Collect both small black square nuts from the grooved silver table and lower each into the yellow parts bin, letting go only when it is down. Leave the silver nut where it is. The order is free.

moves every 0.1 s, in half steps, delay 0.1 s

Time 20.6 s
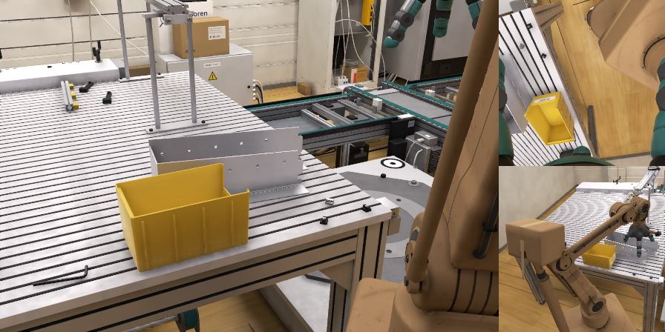C525 R581534446500600500465500406133t500420620i569540620m431540620e564498340

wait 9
R499502502
R490516511500504500500t500504500i497498500m503498500
R478532526500508500500t500507500i494497500m506497500
R467556543500512500500t500510500i492495500m508495500
R465576555500516500500t500510499i491495499m509495499
R469586561500516500500t500511499i491495499m509495499
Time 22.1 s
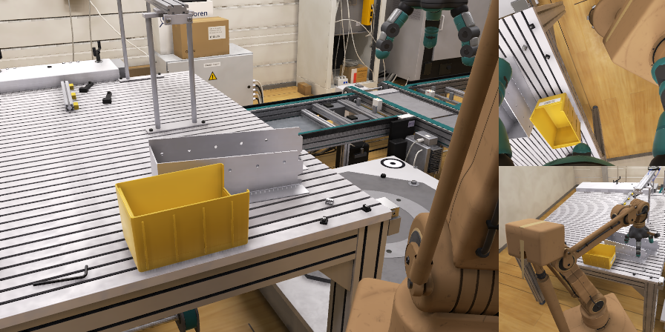C525 R576541451500600500460500408126t500427620i563537620m437537620e566497343

R477590562500514500500t500511499i491495499m509495499
R486592563502514501500t500511500i491495500m509495500
R494594564502514501500t500511500i491495500m509495500
R499596561502514501500t500511500i490494500m510494500
R501596560500514500500t500512499i490494500m510494500
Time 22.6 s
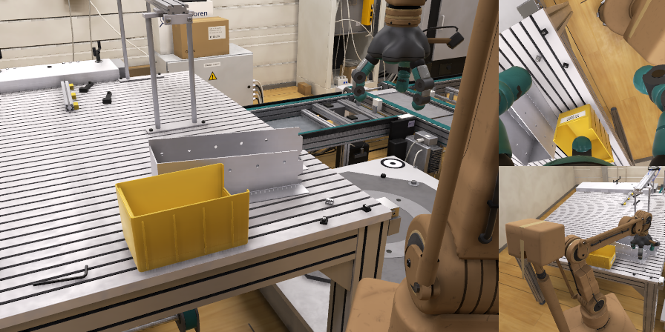C525 R571565467501600500448500415095t500443619i550529620m450529620e568495360

R505596557500512500500t500512496i490494497m510494497
R505598555502512501500t500512493i490494494m510494494
R505600551502512501500t500511492i490494493m510494493
R502600548500510500500t500511494i490494493m510494493
R501602543500510500500t500511497i490494495m510494495
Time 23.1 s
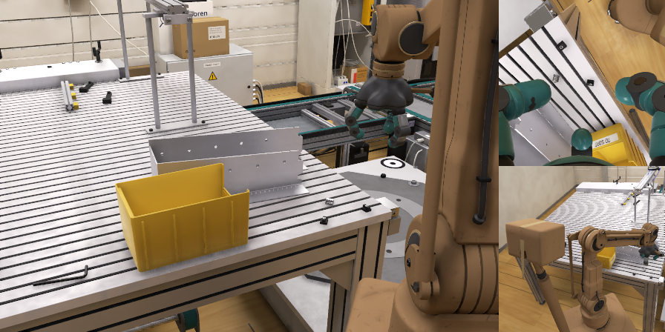C525 R572592482500600500438500421060t500461613i536521615m464521615e569496384

R499604538500510500500t500504499i490494497m510494497
R498604529t500503499i497498498m503498498
R498598523500504500500t500503499i498499499m502499499
R500576513t500501499i499499499m501499499
R501550504t500502498i496498498m504498498
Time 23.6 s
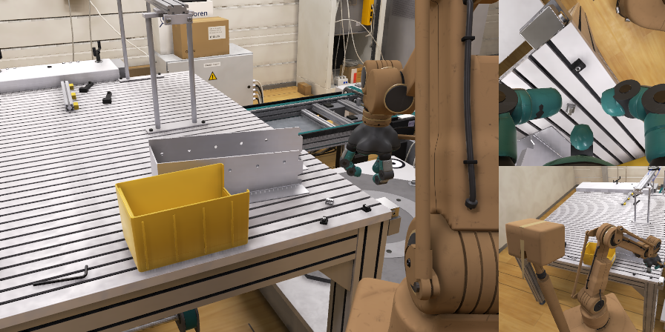C525 R572620492500600499433499426039t500471610i526515610m474515610e569505408

R500522500t500501500i499499500m501499500
R500506500
Rt500502500i498499499m502499499
Rt500501500i499500500m501500500
R500502500i499499499m501499499
R500516500i500500501m500500501
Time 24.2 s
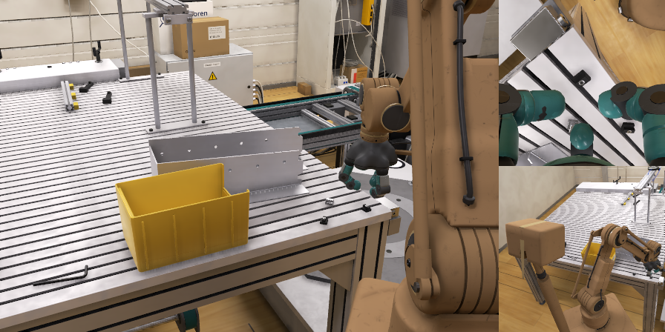C525 R572627492500600499433499426033t500473609i523513609m477513609e569508413

R503532499500496500500
R503544499500494500500
R503548499500494500500
R500540500
R500530500t500501501i498499500m502499500
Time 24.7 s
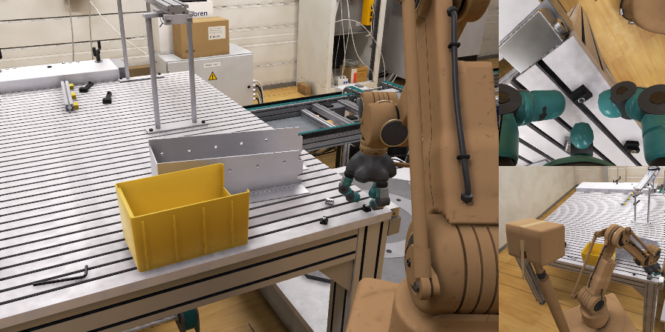C525 R572635492500600499435500424033t500473609i523514610m477514610e570512419

R500518500t500504501i495497500m505497500
R500508500t500505500
R500504500t500505500i495497500m505497500
Rt500504500i494497502m506497502
Rt500504501i494497502m506497502
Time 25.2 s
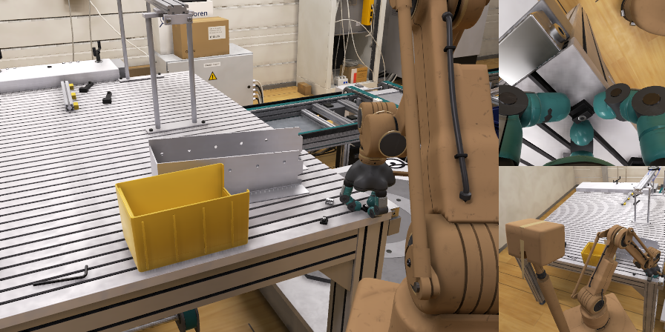C525 R572640492500600500435500424023t500478609i519511610m481511610e570515423

Rt500504501i495497501m505497501
R500504500i499500500m501499500
Rt500501498i499499498m502499498
Rt500502497i497498496m504498496
Rt500503496i495497495m506496494
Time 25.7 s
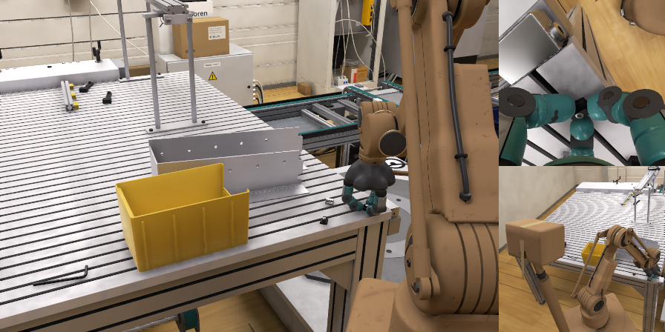C525 R572639492500600499435499424015t500482610i515509611m485509612e570514422

Rt500503497m506497495
Rt500502498
R500496500
R502486501
R501470498
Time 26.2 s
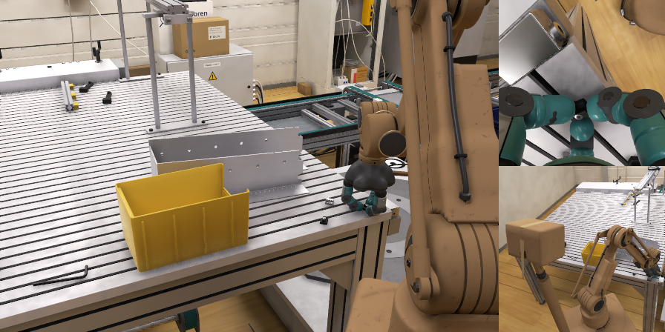C525 R572639492500600499435499424014t500482608i514508610m485509611e570514422

R501458498
R501450498
R500452500
R500470500
hold
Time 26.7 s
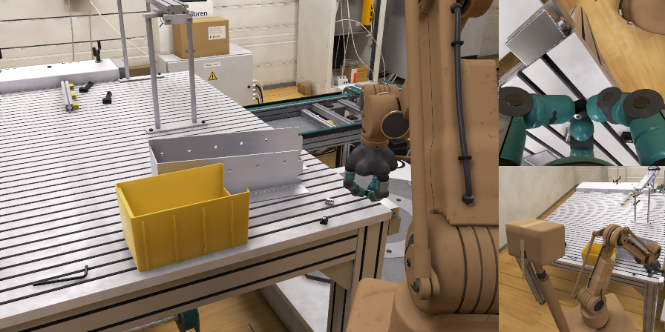C525 R572629492500600499435499424014t500482608i514508610m485509611e570509415

R500498500
hold
hold
R500500500
R496490501
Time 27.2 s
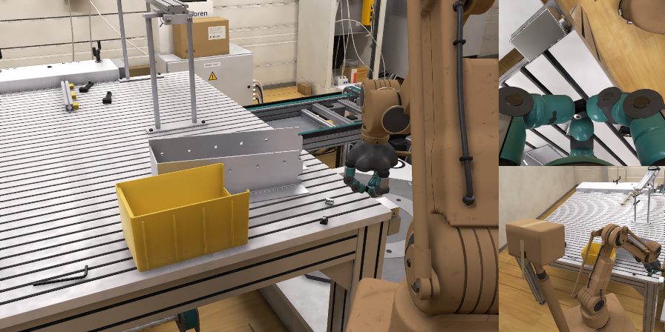C525 R572628492500600499435499424014t500482608i514508610m485509611e570508414

R488470498500498500500i496498497
R465452490
R436444483502496501500
R412450479502494501500
R398460476500494500500
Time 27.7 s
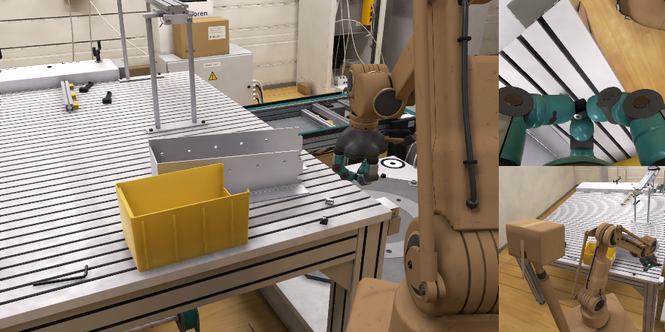C525 R562618490500600500437500422014t500482608i514508610m485509611e567504407

R393470474500494500500
R391476473500494500500
R391480473499494502500
R390484475499494502500
R390488475499494502500
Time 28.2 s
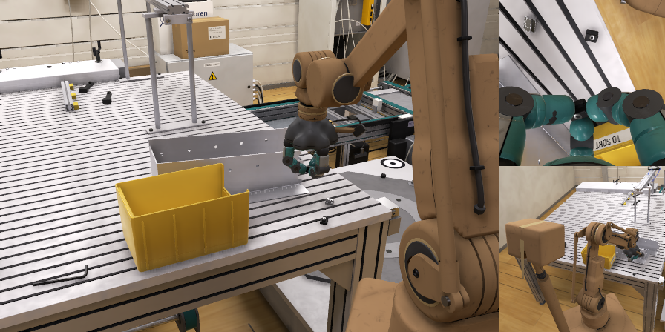C525 R534610483501600500442500419014t500482608i514508610m485509611e559501398

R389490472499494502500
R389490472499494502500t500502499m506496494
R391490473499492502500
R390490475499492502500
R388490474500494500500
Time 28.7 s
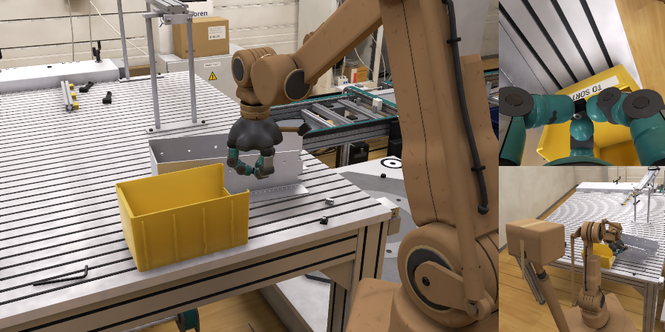C525 R504608476501600500447500415014t500482609i514508610m485509611e551502397

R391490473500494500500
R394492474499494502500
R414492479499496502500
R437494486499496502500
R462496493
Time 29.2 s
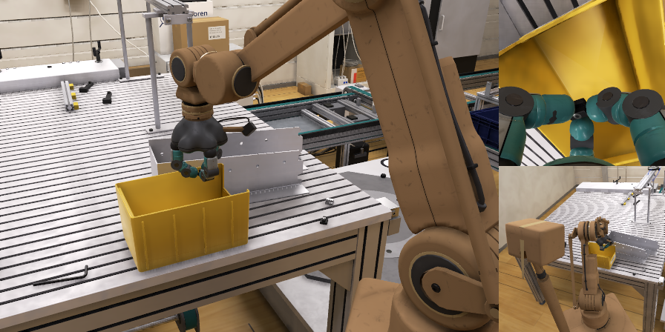C525 R478605469501600500451500413012t500482608i513508610m486508610e541504397

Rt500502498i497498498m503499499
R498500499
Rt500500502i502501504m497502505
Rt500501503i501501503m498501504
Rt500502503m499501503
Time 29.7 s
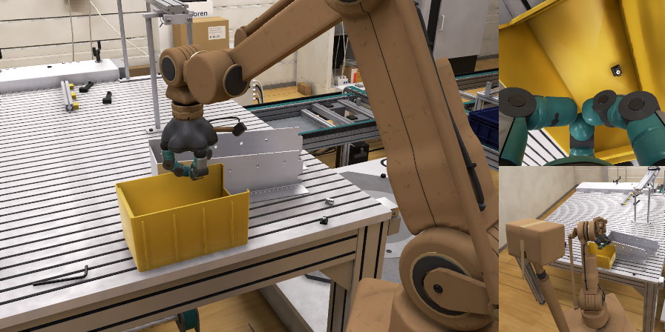C525 R475605468500600500452500412007t500484608i511506609m489506609e539505398

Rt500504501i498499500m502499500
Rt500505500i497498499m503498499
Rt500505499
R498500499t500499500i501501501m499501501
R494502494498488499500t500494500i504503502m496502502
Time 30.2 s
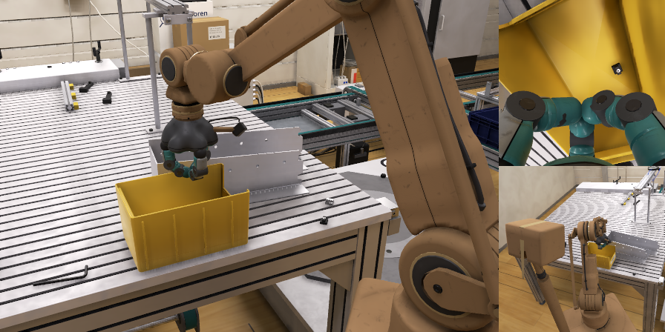C525 R475605468500600500452500412002t500489610i510506610m490506610e539505398

R486504486498474499500t500490501i508505499m492505499
R482510481496466499500t500489500i510506499m490506499
R480516478496464499500t500490500i510506499m490506499
R482522481496462501500
R483526481496462501500
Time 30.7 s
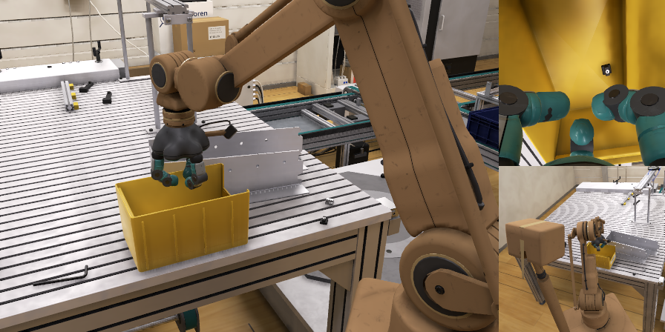C525 R471608464501600497476498403025t500476610i520511609m481511609e537506398

R485530482496464501500
R487532483496466501500
R489534483496464501500
R491536484496464501500
R493536485496464501500
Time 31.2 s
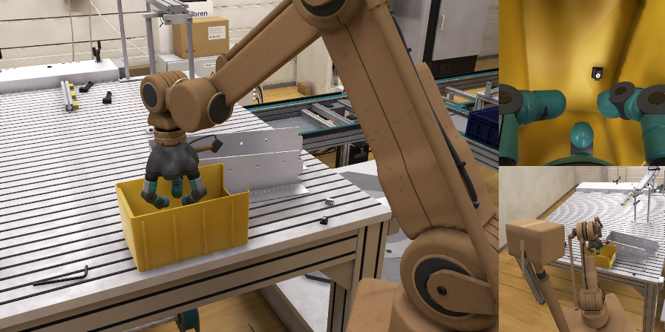C525 R467617460503600494509494401032t500474610i523513610m478513610e532509400

R494534487496464501500
R498532489496464501500
R502530490496466501500
R503520492496476501500
R501508496
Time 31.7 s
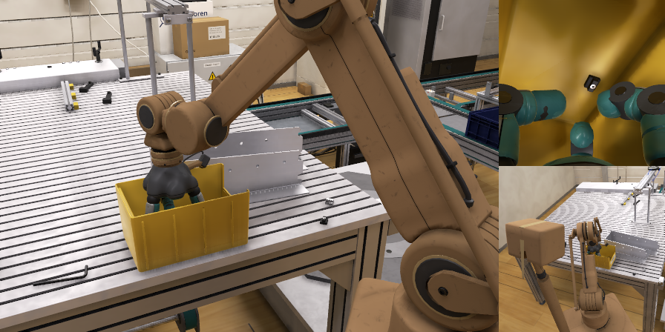C525 R466626456505599491540490409032t500474610i523513610m477513610e527513403

hold
hold
R501518496502500501500
R503538492504500501500
R503546491
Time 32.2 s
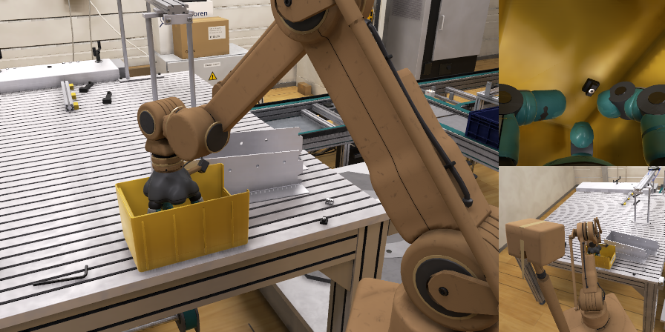C525 R467629456504600491542490410032t500474610i523513610m477513610e526514404

R503544491
R503534492
R501526496t500502500i498499500m502499500
R503516497t500505500i496497500m505497500
R503510499t500505500
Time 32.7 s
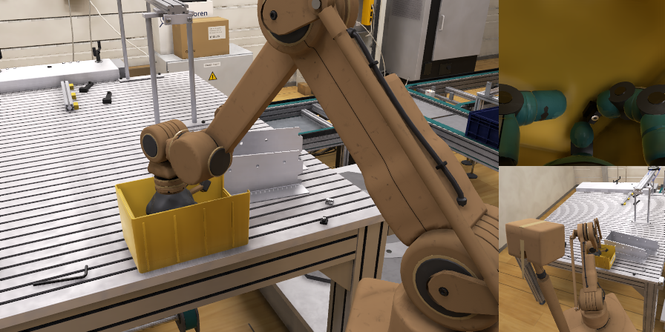C525 R467638454504600492542491410030t500475609i522513610m478513610e523518407

Rt500504501i495497502m506497502
Rt500503501i494497502m506497502
Rt500503502i499500499m501500499
Rt500504501
Rt500505500
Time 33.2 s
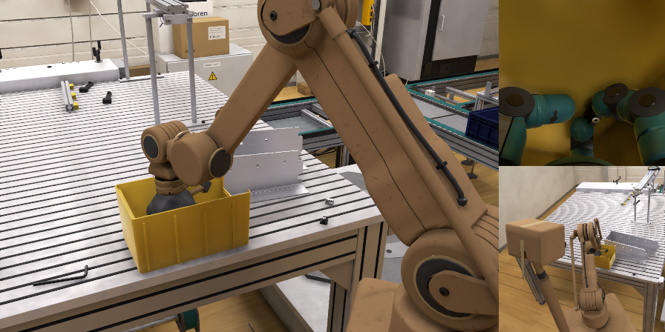C525 R467638454504600492542491410019t500483609i519511612m482510612e522518407

Rt500504501
Rt500503502
Rt500503501
Rt500503500
hold
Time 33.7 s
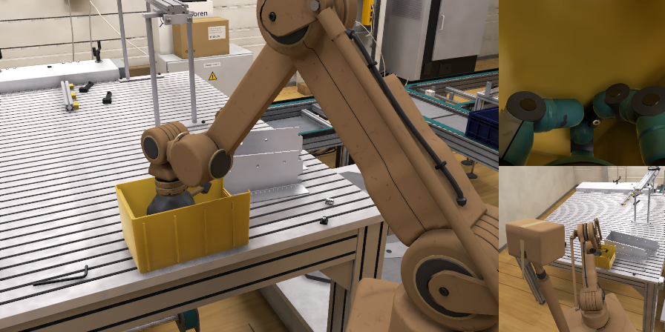C525 R467639454504600492542491410015t500491608i519511611m481511610e522519407

Rt500499501i497498498m503498498
R500500500t500500499i495497496m505497496
R500494500t500501498i493496495m507496495
R499484502
R499472504
R497464508i493496494
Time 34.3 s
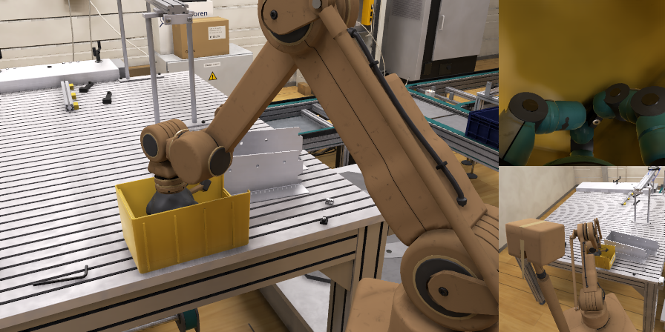C525 R467637454504600492542491410013t500492606i519511611m482510611e523518407

R497460509
R495460509
R498474506
hold
R500500500
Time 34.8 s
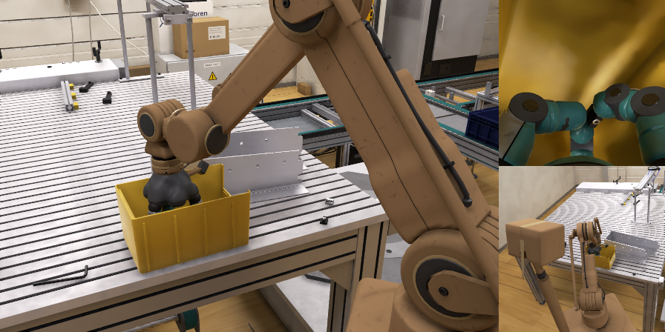C525 R466628456504600492542491410013t500493606i519511611m482510611e526514404

hold
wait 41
R500512500503500503500
R501528498505500504500
R501536498506500502500
R501536498506500502500
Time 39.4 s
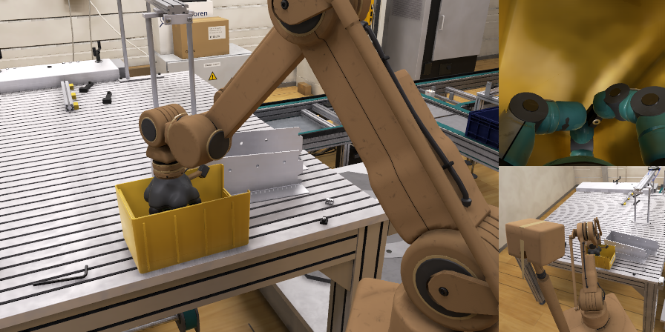C525 R466632456503600494542493410013t500493606i519511611m482510611e525515405

R501528498
R503518499502500501500
R502512501
R500508500
Rt500496502i495497496m504498496
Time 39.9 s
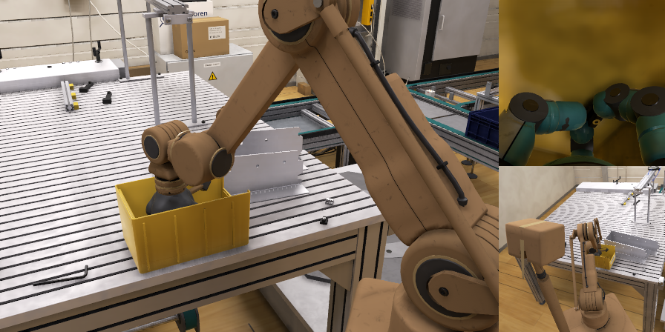C525 R467638456502600496542496409013t500493606i519511611m482510611e523518406

Rt500488503i500500498m499500498
Rt500483504i503501499m496502499
Rt500486502i503502499m496502499
Rt500489502m496502500
Rt500492501m498501500
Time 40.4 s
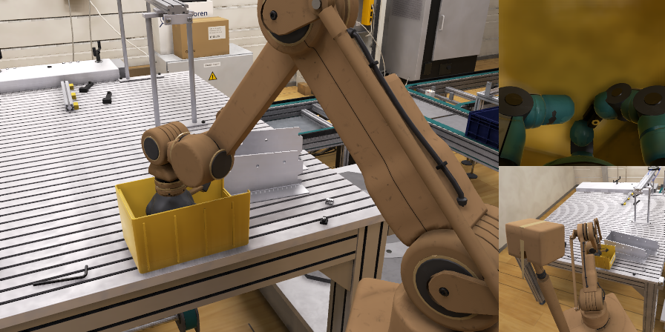C525 R467639456502600496542496409025t500480608i521512609m480512609e523518407

Rt500493501
Rt500495502
hold
Rt500497503
hold
Rt500498503
R499500502
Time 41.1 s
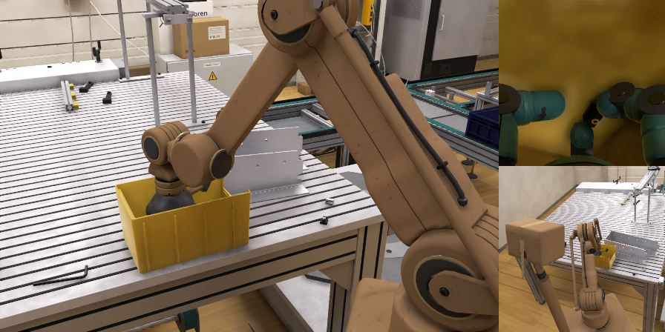C525 R467639456502600497542496409032t500473609i522513609m478513609e523518406

R500480500t500498503
R500456500
R502424501t500501500
R502402501t500502498
R510392502500506500500t500503498
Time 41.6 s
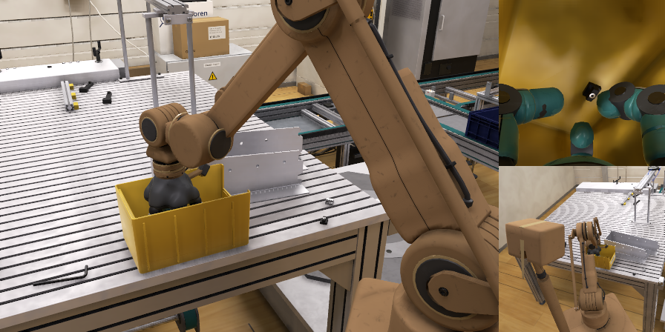C525 R466627456502600496542496409032t500472611i522513609m478513609e527514403

R519394505500514500500t500501499i501500500m499501500
R536412511502524501500
R548434513502534501500
R554458515501538498500
R556472516501540498500
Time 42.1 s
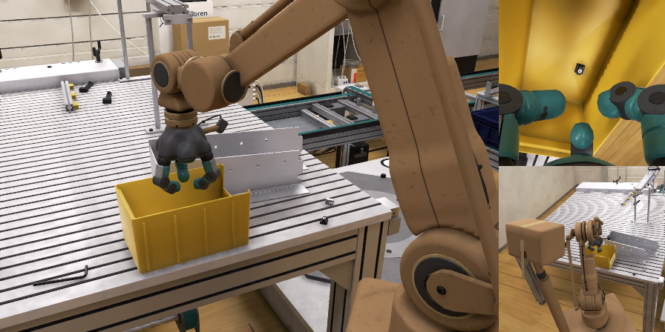C525 R475604458501600497523497403033t500474610i523513609m477513609e540503393

R555484518501540498500
R556490516500538500500
R554496515500538500500
R556500516503538499500
R556504516503538499500
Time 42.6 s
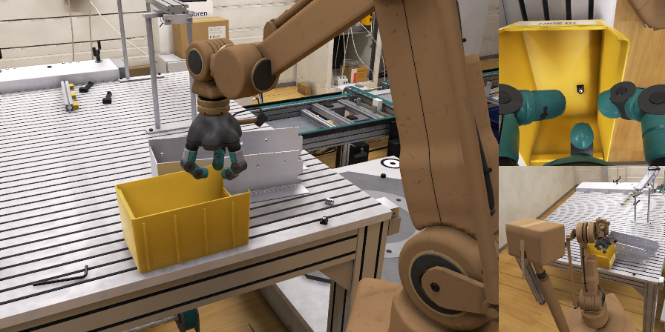C525 R489601463500600497487497401033t500474610i523513609m477513609e548500390

R554506515501538498500
R554508515501540498500
R554510515501540498500
R556512516501538498500
R556512516500538500500
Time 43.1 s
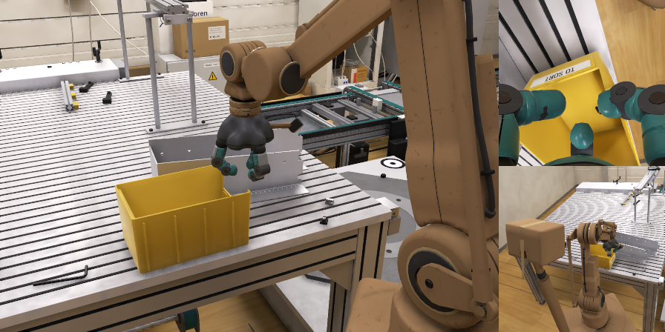C525 R504603467500600498453498412033t500474610i523513609m477513609e552499390

R554514515500538500500
R554514515501538498500
R554516515501538498500
R554516515503538499500
R556518516503538499500
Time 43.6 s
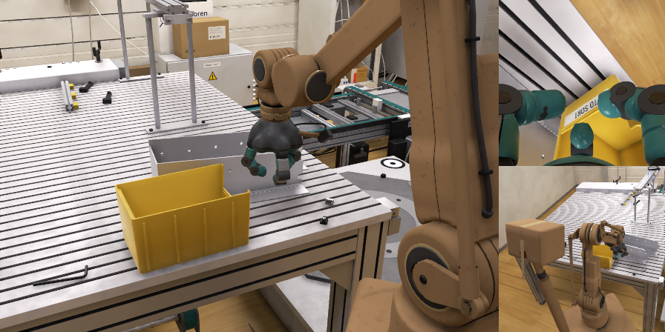C525 R518608471500600498425499434033t500474610i523513609m477513609e556499391

R556518516501538498500
R554520515500538500500
R554522515500538500500
R554526515501540498500
R554532515501540498500
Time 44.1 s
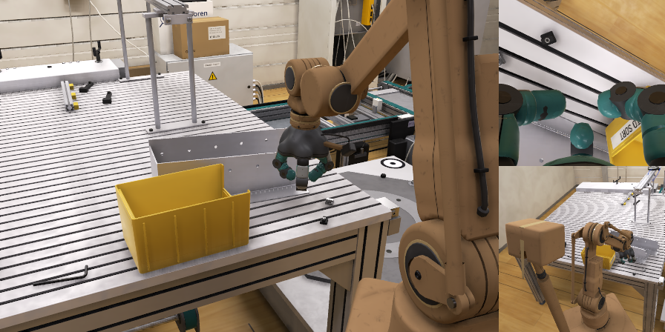C525 R533613475499600499407499464033t500474610i523513609m477513609e559500394

R554540515501538498500
R550546516501534498500
R536546511501524498500
R519538505500514500500
R506522500
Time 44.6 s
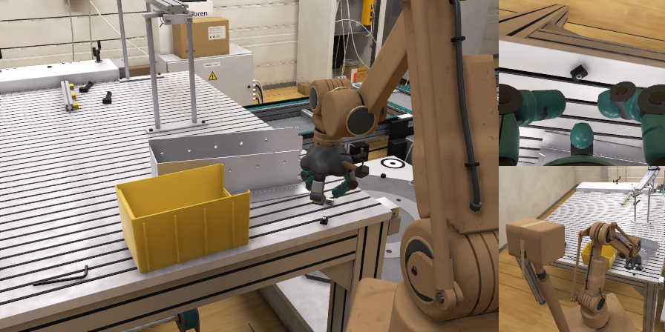C525 R545625479500600500400500493033t500474610i523513609m477513609e560503404

hold
hold
hold
hold
R500516500500502500500
R503534499
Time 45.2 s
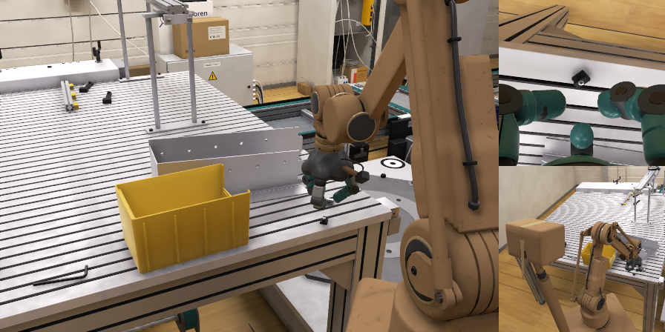C525 R545627479500600500400500494033t500474610i523513609m477513609e560504406

R502548501500504500500
R502550501
R501542498
R501530498t500502500i499499500m501499500
R500518500t500505500i496498500m504498500
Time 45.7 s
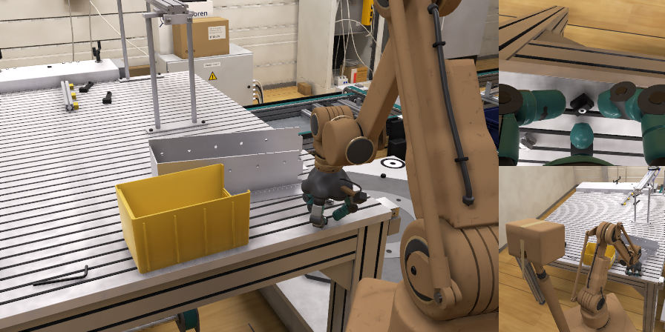C525 R546638479500600500400500496033t500474610i523513609m477513609e558509415

R500508500t500505500
R500504500t500505500i496497500m504498500
Rt500504501i495497503m505497502
Rt500504501i495497503m505497503
Rt500504501i494497502m506497502
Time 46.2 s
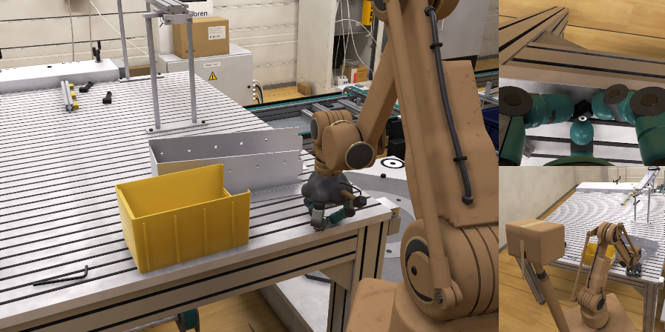C525 R546640479500600500400500496019t500481609i517510611m482510611e558511417

Rt500505500i495497500m504498500
Rt500501499i499499499m502499498
Rt500502497i497498496m504498496
Rt500503496i495497494m506496494
hold
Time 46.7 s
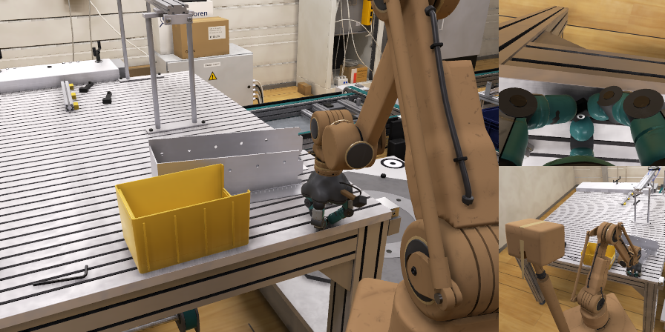C525 R546640479500600500400500496014t500483609i515509611m484509611e558511416

hold
R499496502
R499486502
R500470500
R501458498
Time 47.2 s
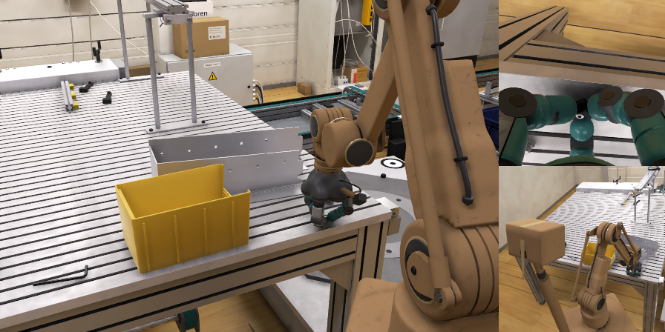C525 R545638479500600500400500496014t500483609i515509611m484509611e558510416

R501452498
R500452500
R500468500
hold
hold
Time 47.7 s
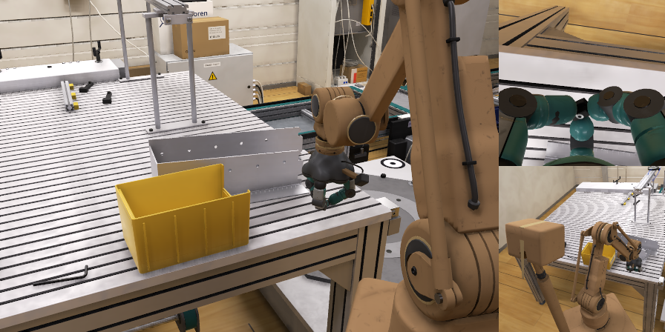C525 R546627479500600500400500496014t500483609i515509611m484509611e560505407

hold
R498478499
R492452497500498500500
R475428493500488500500
R452416491500480500500
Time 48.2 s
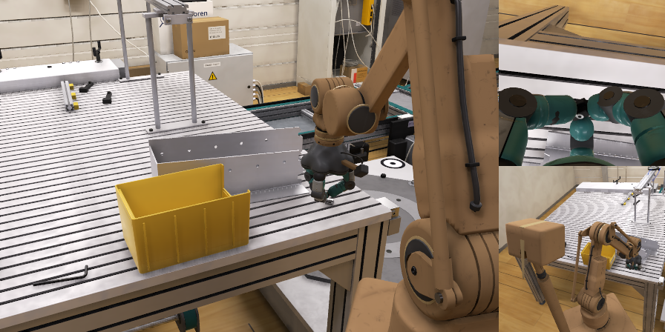C525 R544621479500600500400500495014t500483609i515509611m484509611e560503403

R430424487500470500500
R414444484502464501500
R408464484502460501500
R406478483500460500500
R406488483499460502500
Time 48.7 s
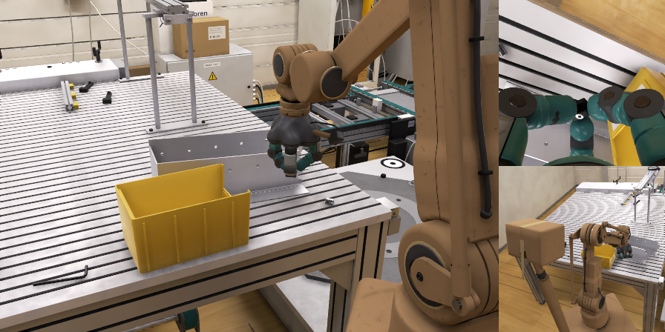C525 R524605475501600500406501465014t500483609i515509611m484509611e558499391

R406494483499460502500i495498497m506496494
R408498484499460502500
R408500484499460502500
R408502484499460502500
R409502482500460500500
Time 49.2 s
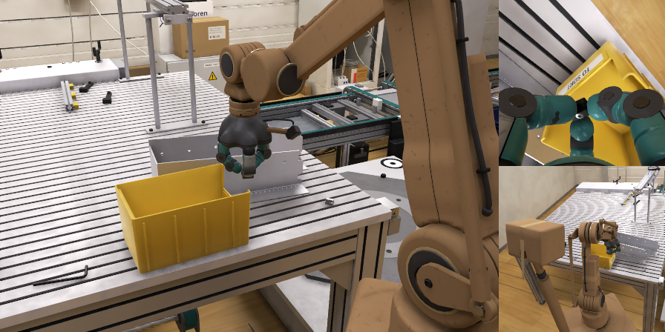C525 R499604470500600500425500434014t500483609i515508611m484509611e551500393

R409502482500460500500
R413500483499462502500
R430500487499470502500
R450500490499478502500
R474500495
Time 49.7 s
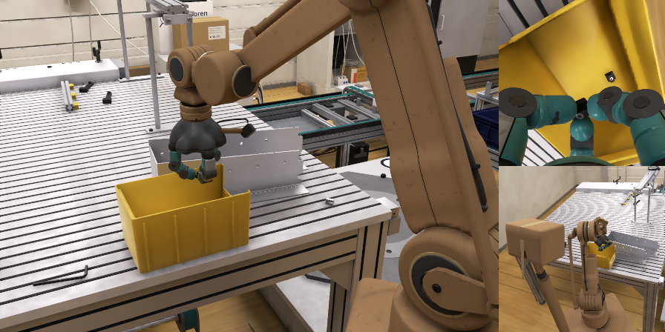C525 R478605466501600500450500413014t500483609i515508611m484509611e542504396

hold
hold
hold
hold
R501516503502498501500
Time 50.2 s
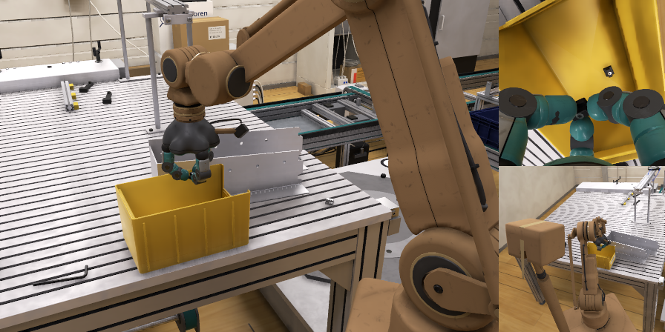C525 R476605466500600499453500412014t500483609i515508611m484509611e540504396

R503538503
R501568503500498500500
R499590502t500502498i496498496m507496493
R499598502
R502592501
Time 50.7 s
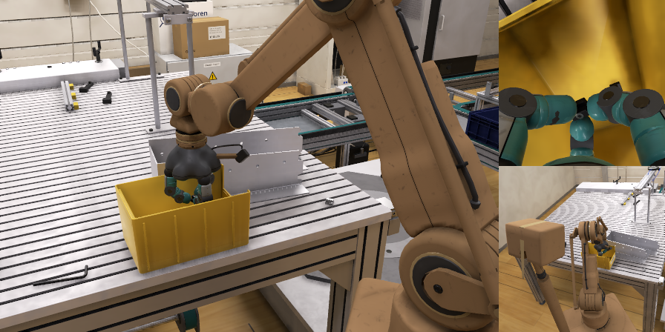C525 R476621467500600500454500411014t500483609i515508611m484509611e535508401

R503576499
R500556500
R500536500
R501522498
R501512498
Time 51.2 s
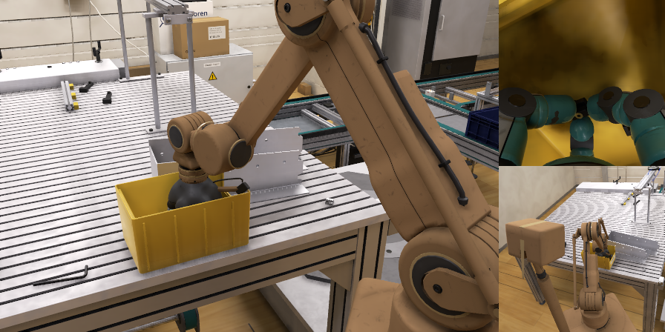C525 R476637467500600500454500411014t500483609i515508611m484509611e528516410

R500506500i497498497m505497495
R500504500t500501500i499499499m502499499
Rt500500501i500500499m499500500
Rt500499500i501501498m499501498
Rt500498500i502501498m498501498
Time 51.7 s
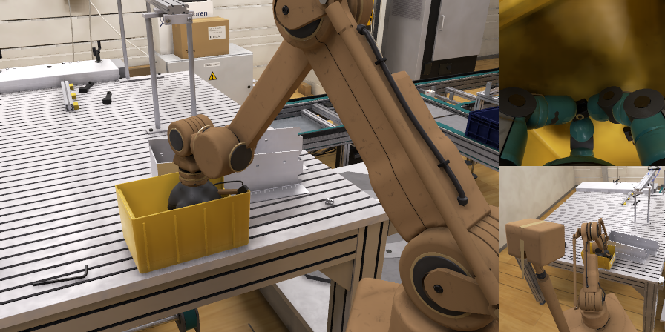C525 R476638467500600500454500411014t500483609i515509610m484509611e527517410

R500502500t500497501i502501499
Rt500496501i503502499m497502499
Rt500496501
Ri501501500m499501500
hold
Rt500498501
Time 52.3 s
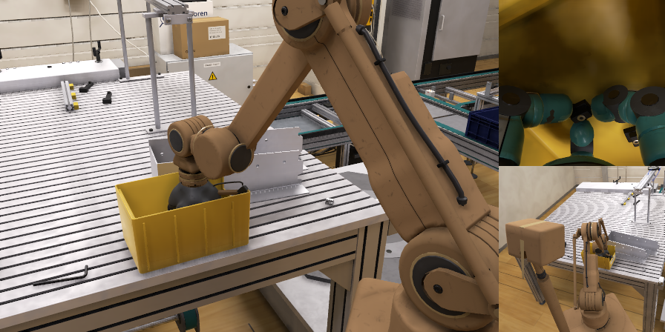C525 R476639467500600500454500411022t500479609i518510609m481511609e527518410

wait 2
R500486500t500499501
R500468500
R500440500
R500414500i501500501
R501396498
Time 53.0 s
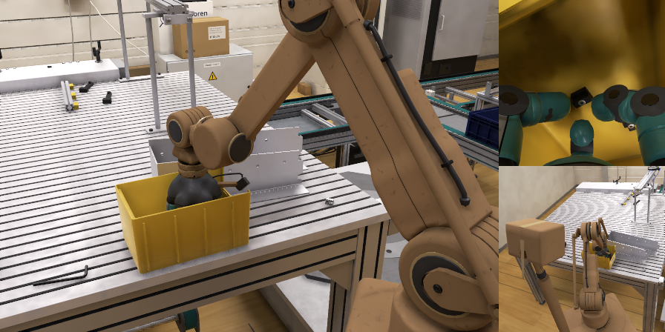C525 R476632467500600500454500411023t500478610i518510609m481511609e530514407

R503388499
R500384500
R500384500t500498500i502501500m498501500
R500392500t500495500i505503500m495503500
R500402500t500492500i508505500m492504501
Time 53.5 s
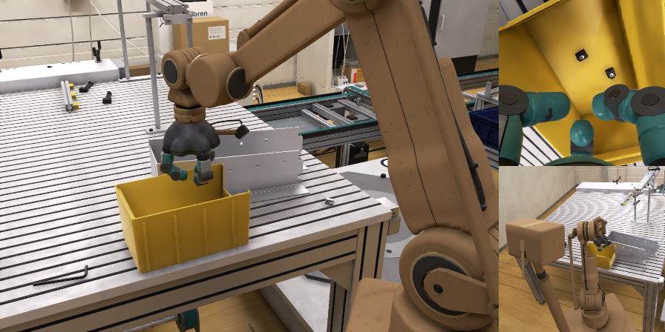C525 R476603467500600500454500411024t500477610i519511609m481511609e541504396

R500424500t500490500i510506500m491505501
R500446500t500489503i511506503m490506503
R500472500t500490504i509505504m491505504
R500490500
Ri503502502
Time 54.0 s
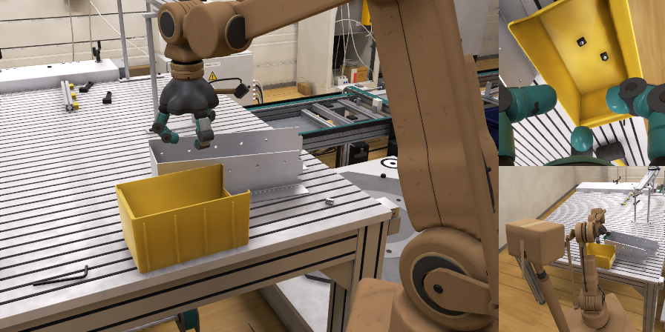C525 R476585467500600500454500411051t500464612i531518611m469518612e546501390

hold
hold
hold
hold
hold
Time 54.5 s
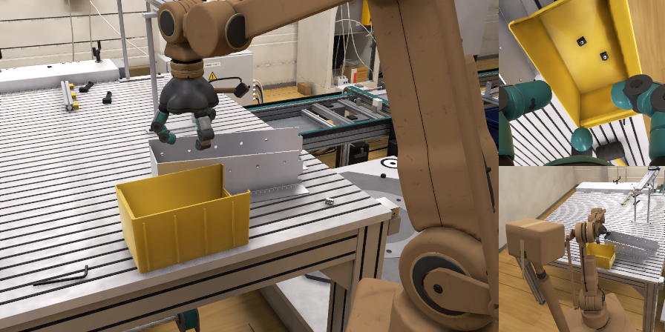C525 R476585467500600500454500411058t500461614i534519613m466520613e546501390

hold
hold
hold
hold
hold
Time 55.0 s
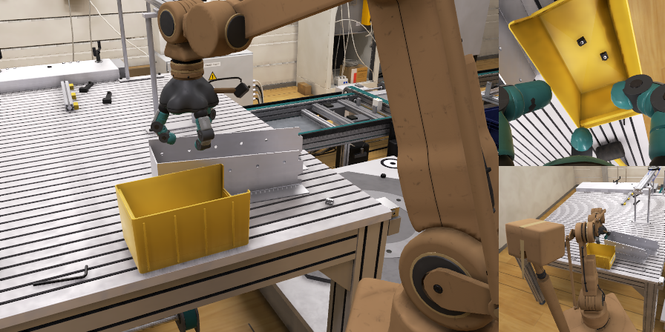C525 R476585467500600500454500411058t500460614i534519613m466520613e546501390

done
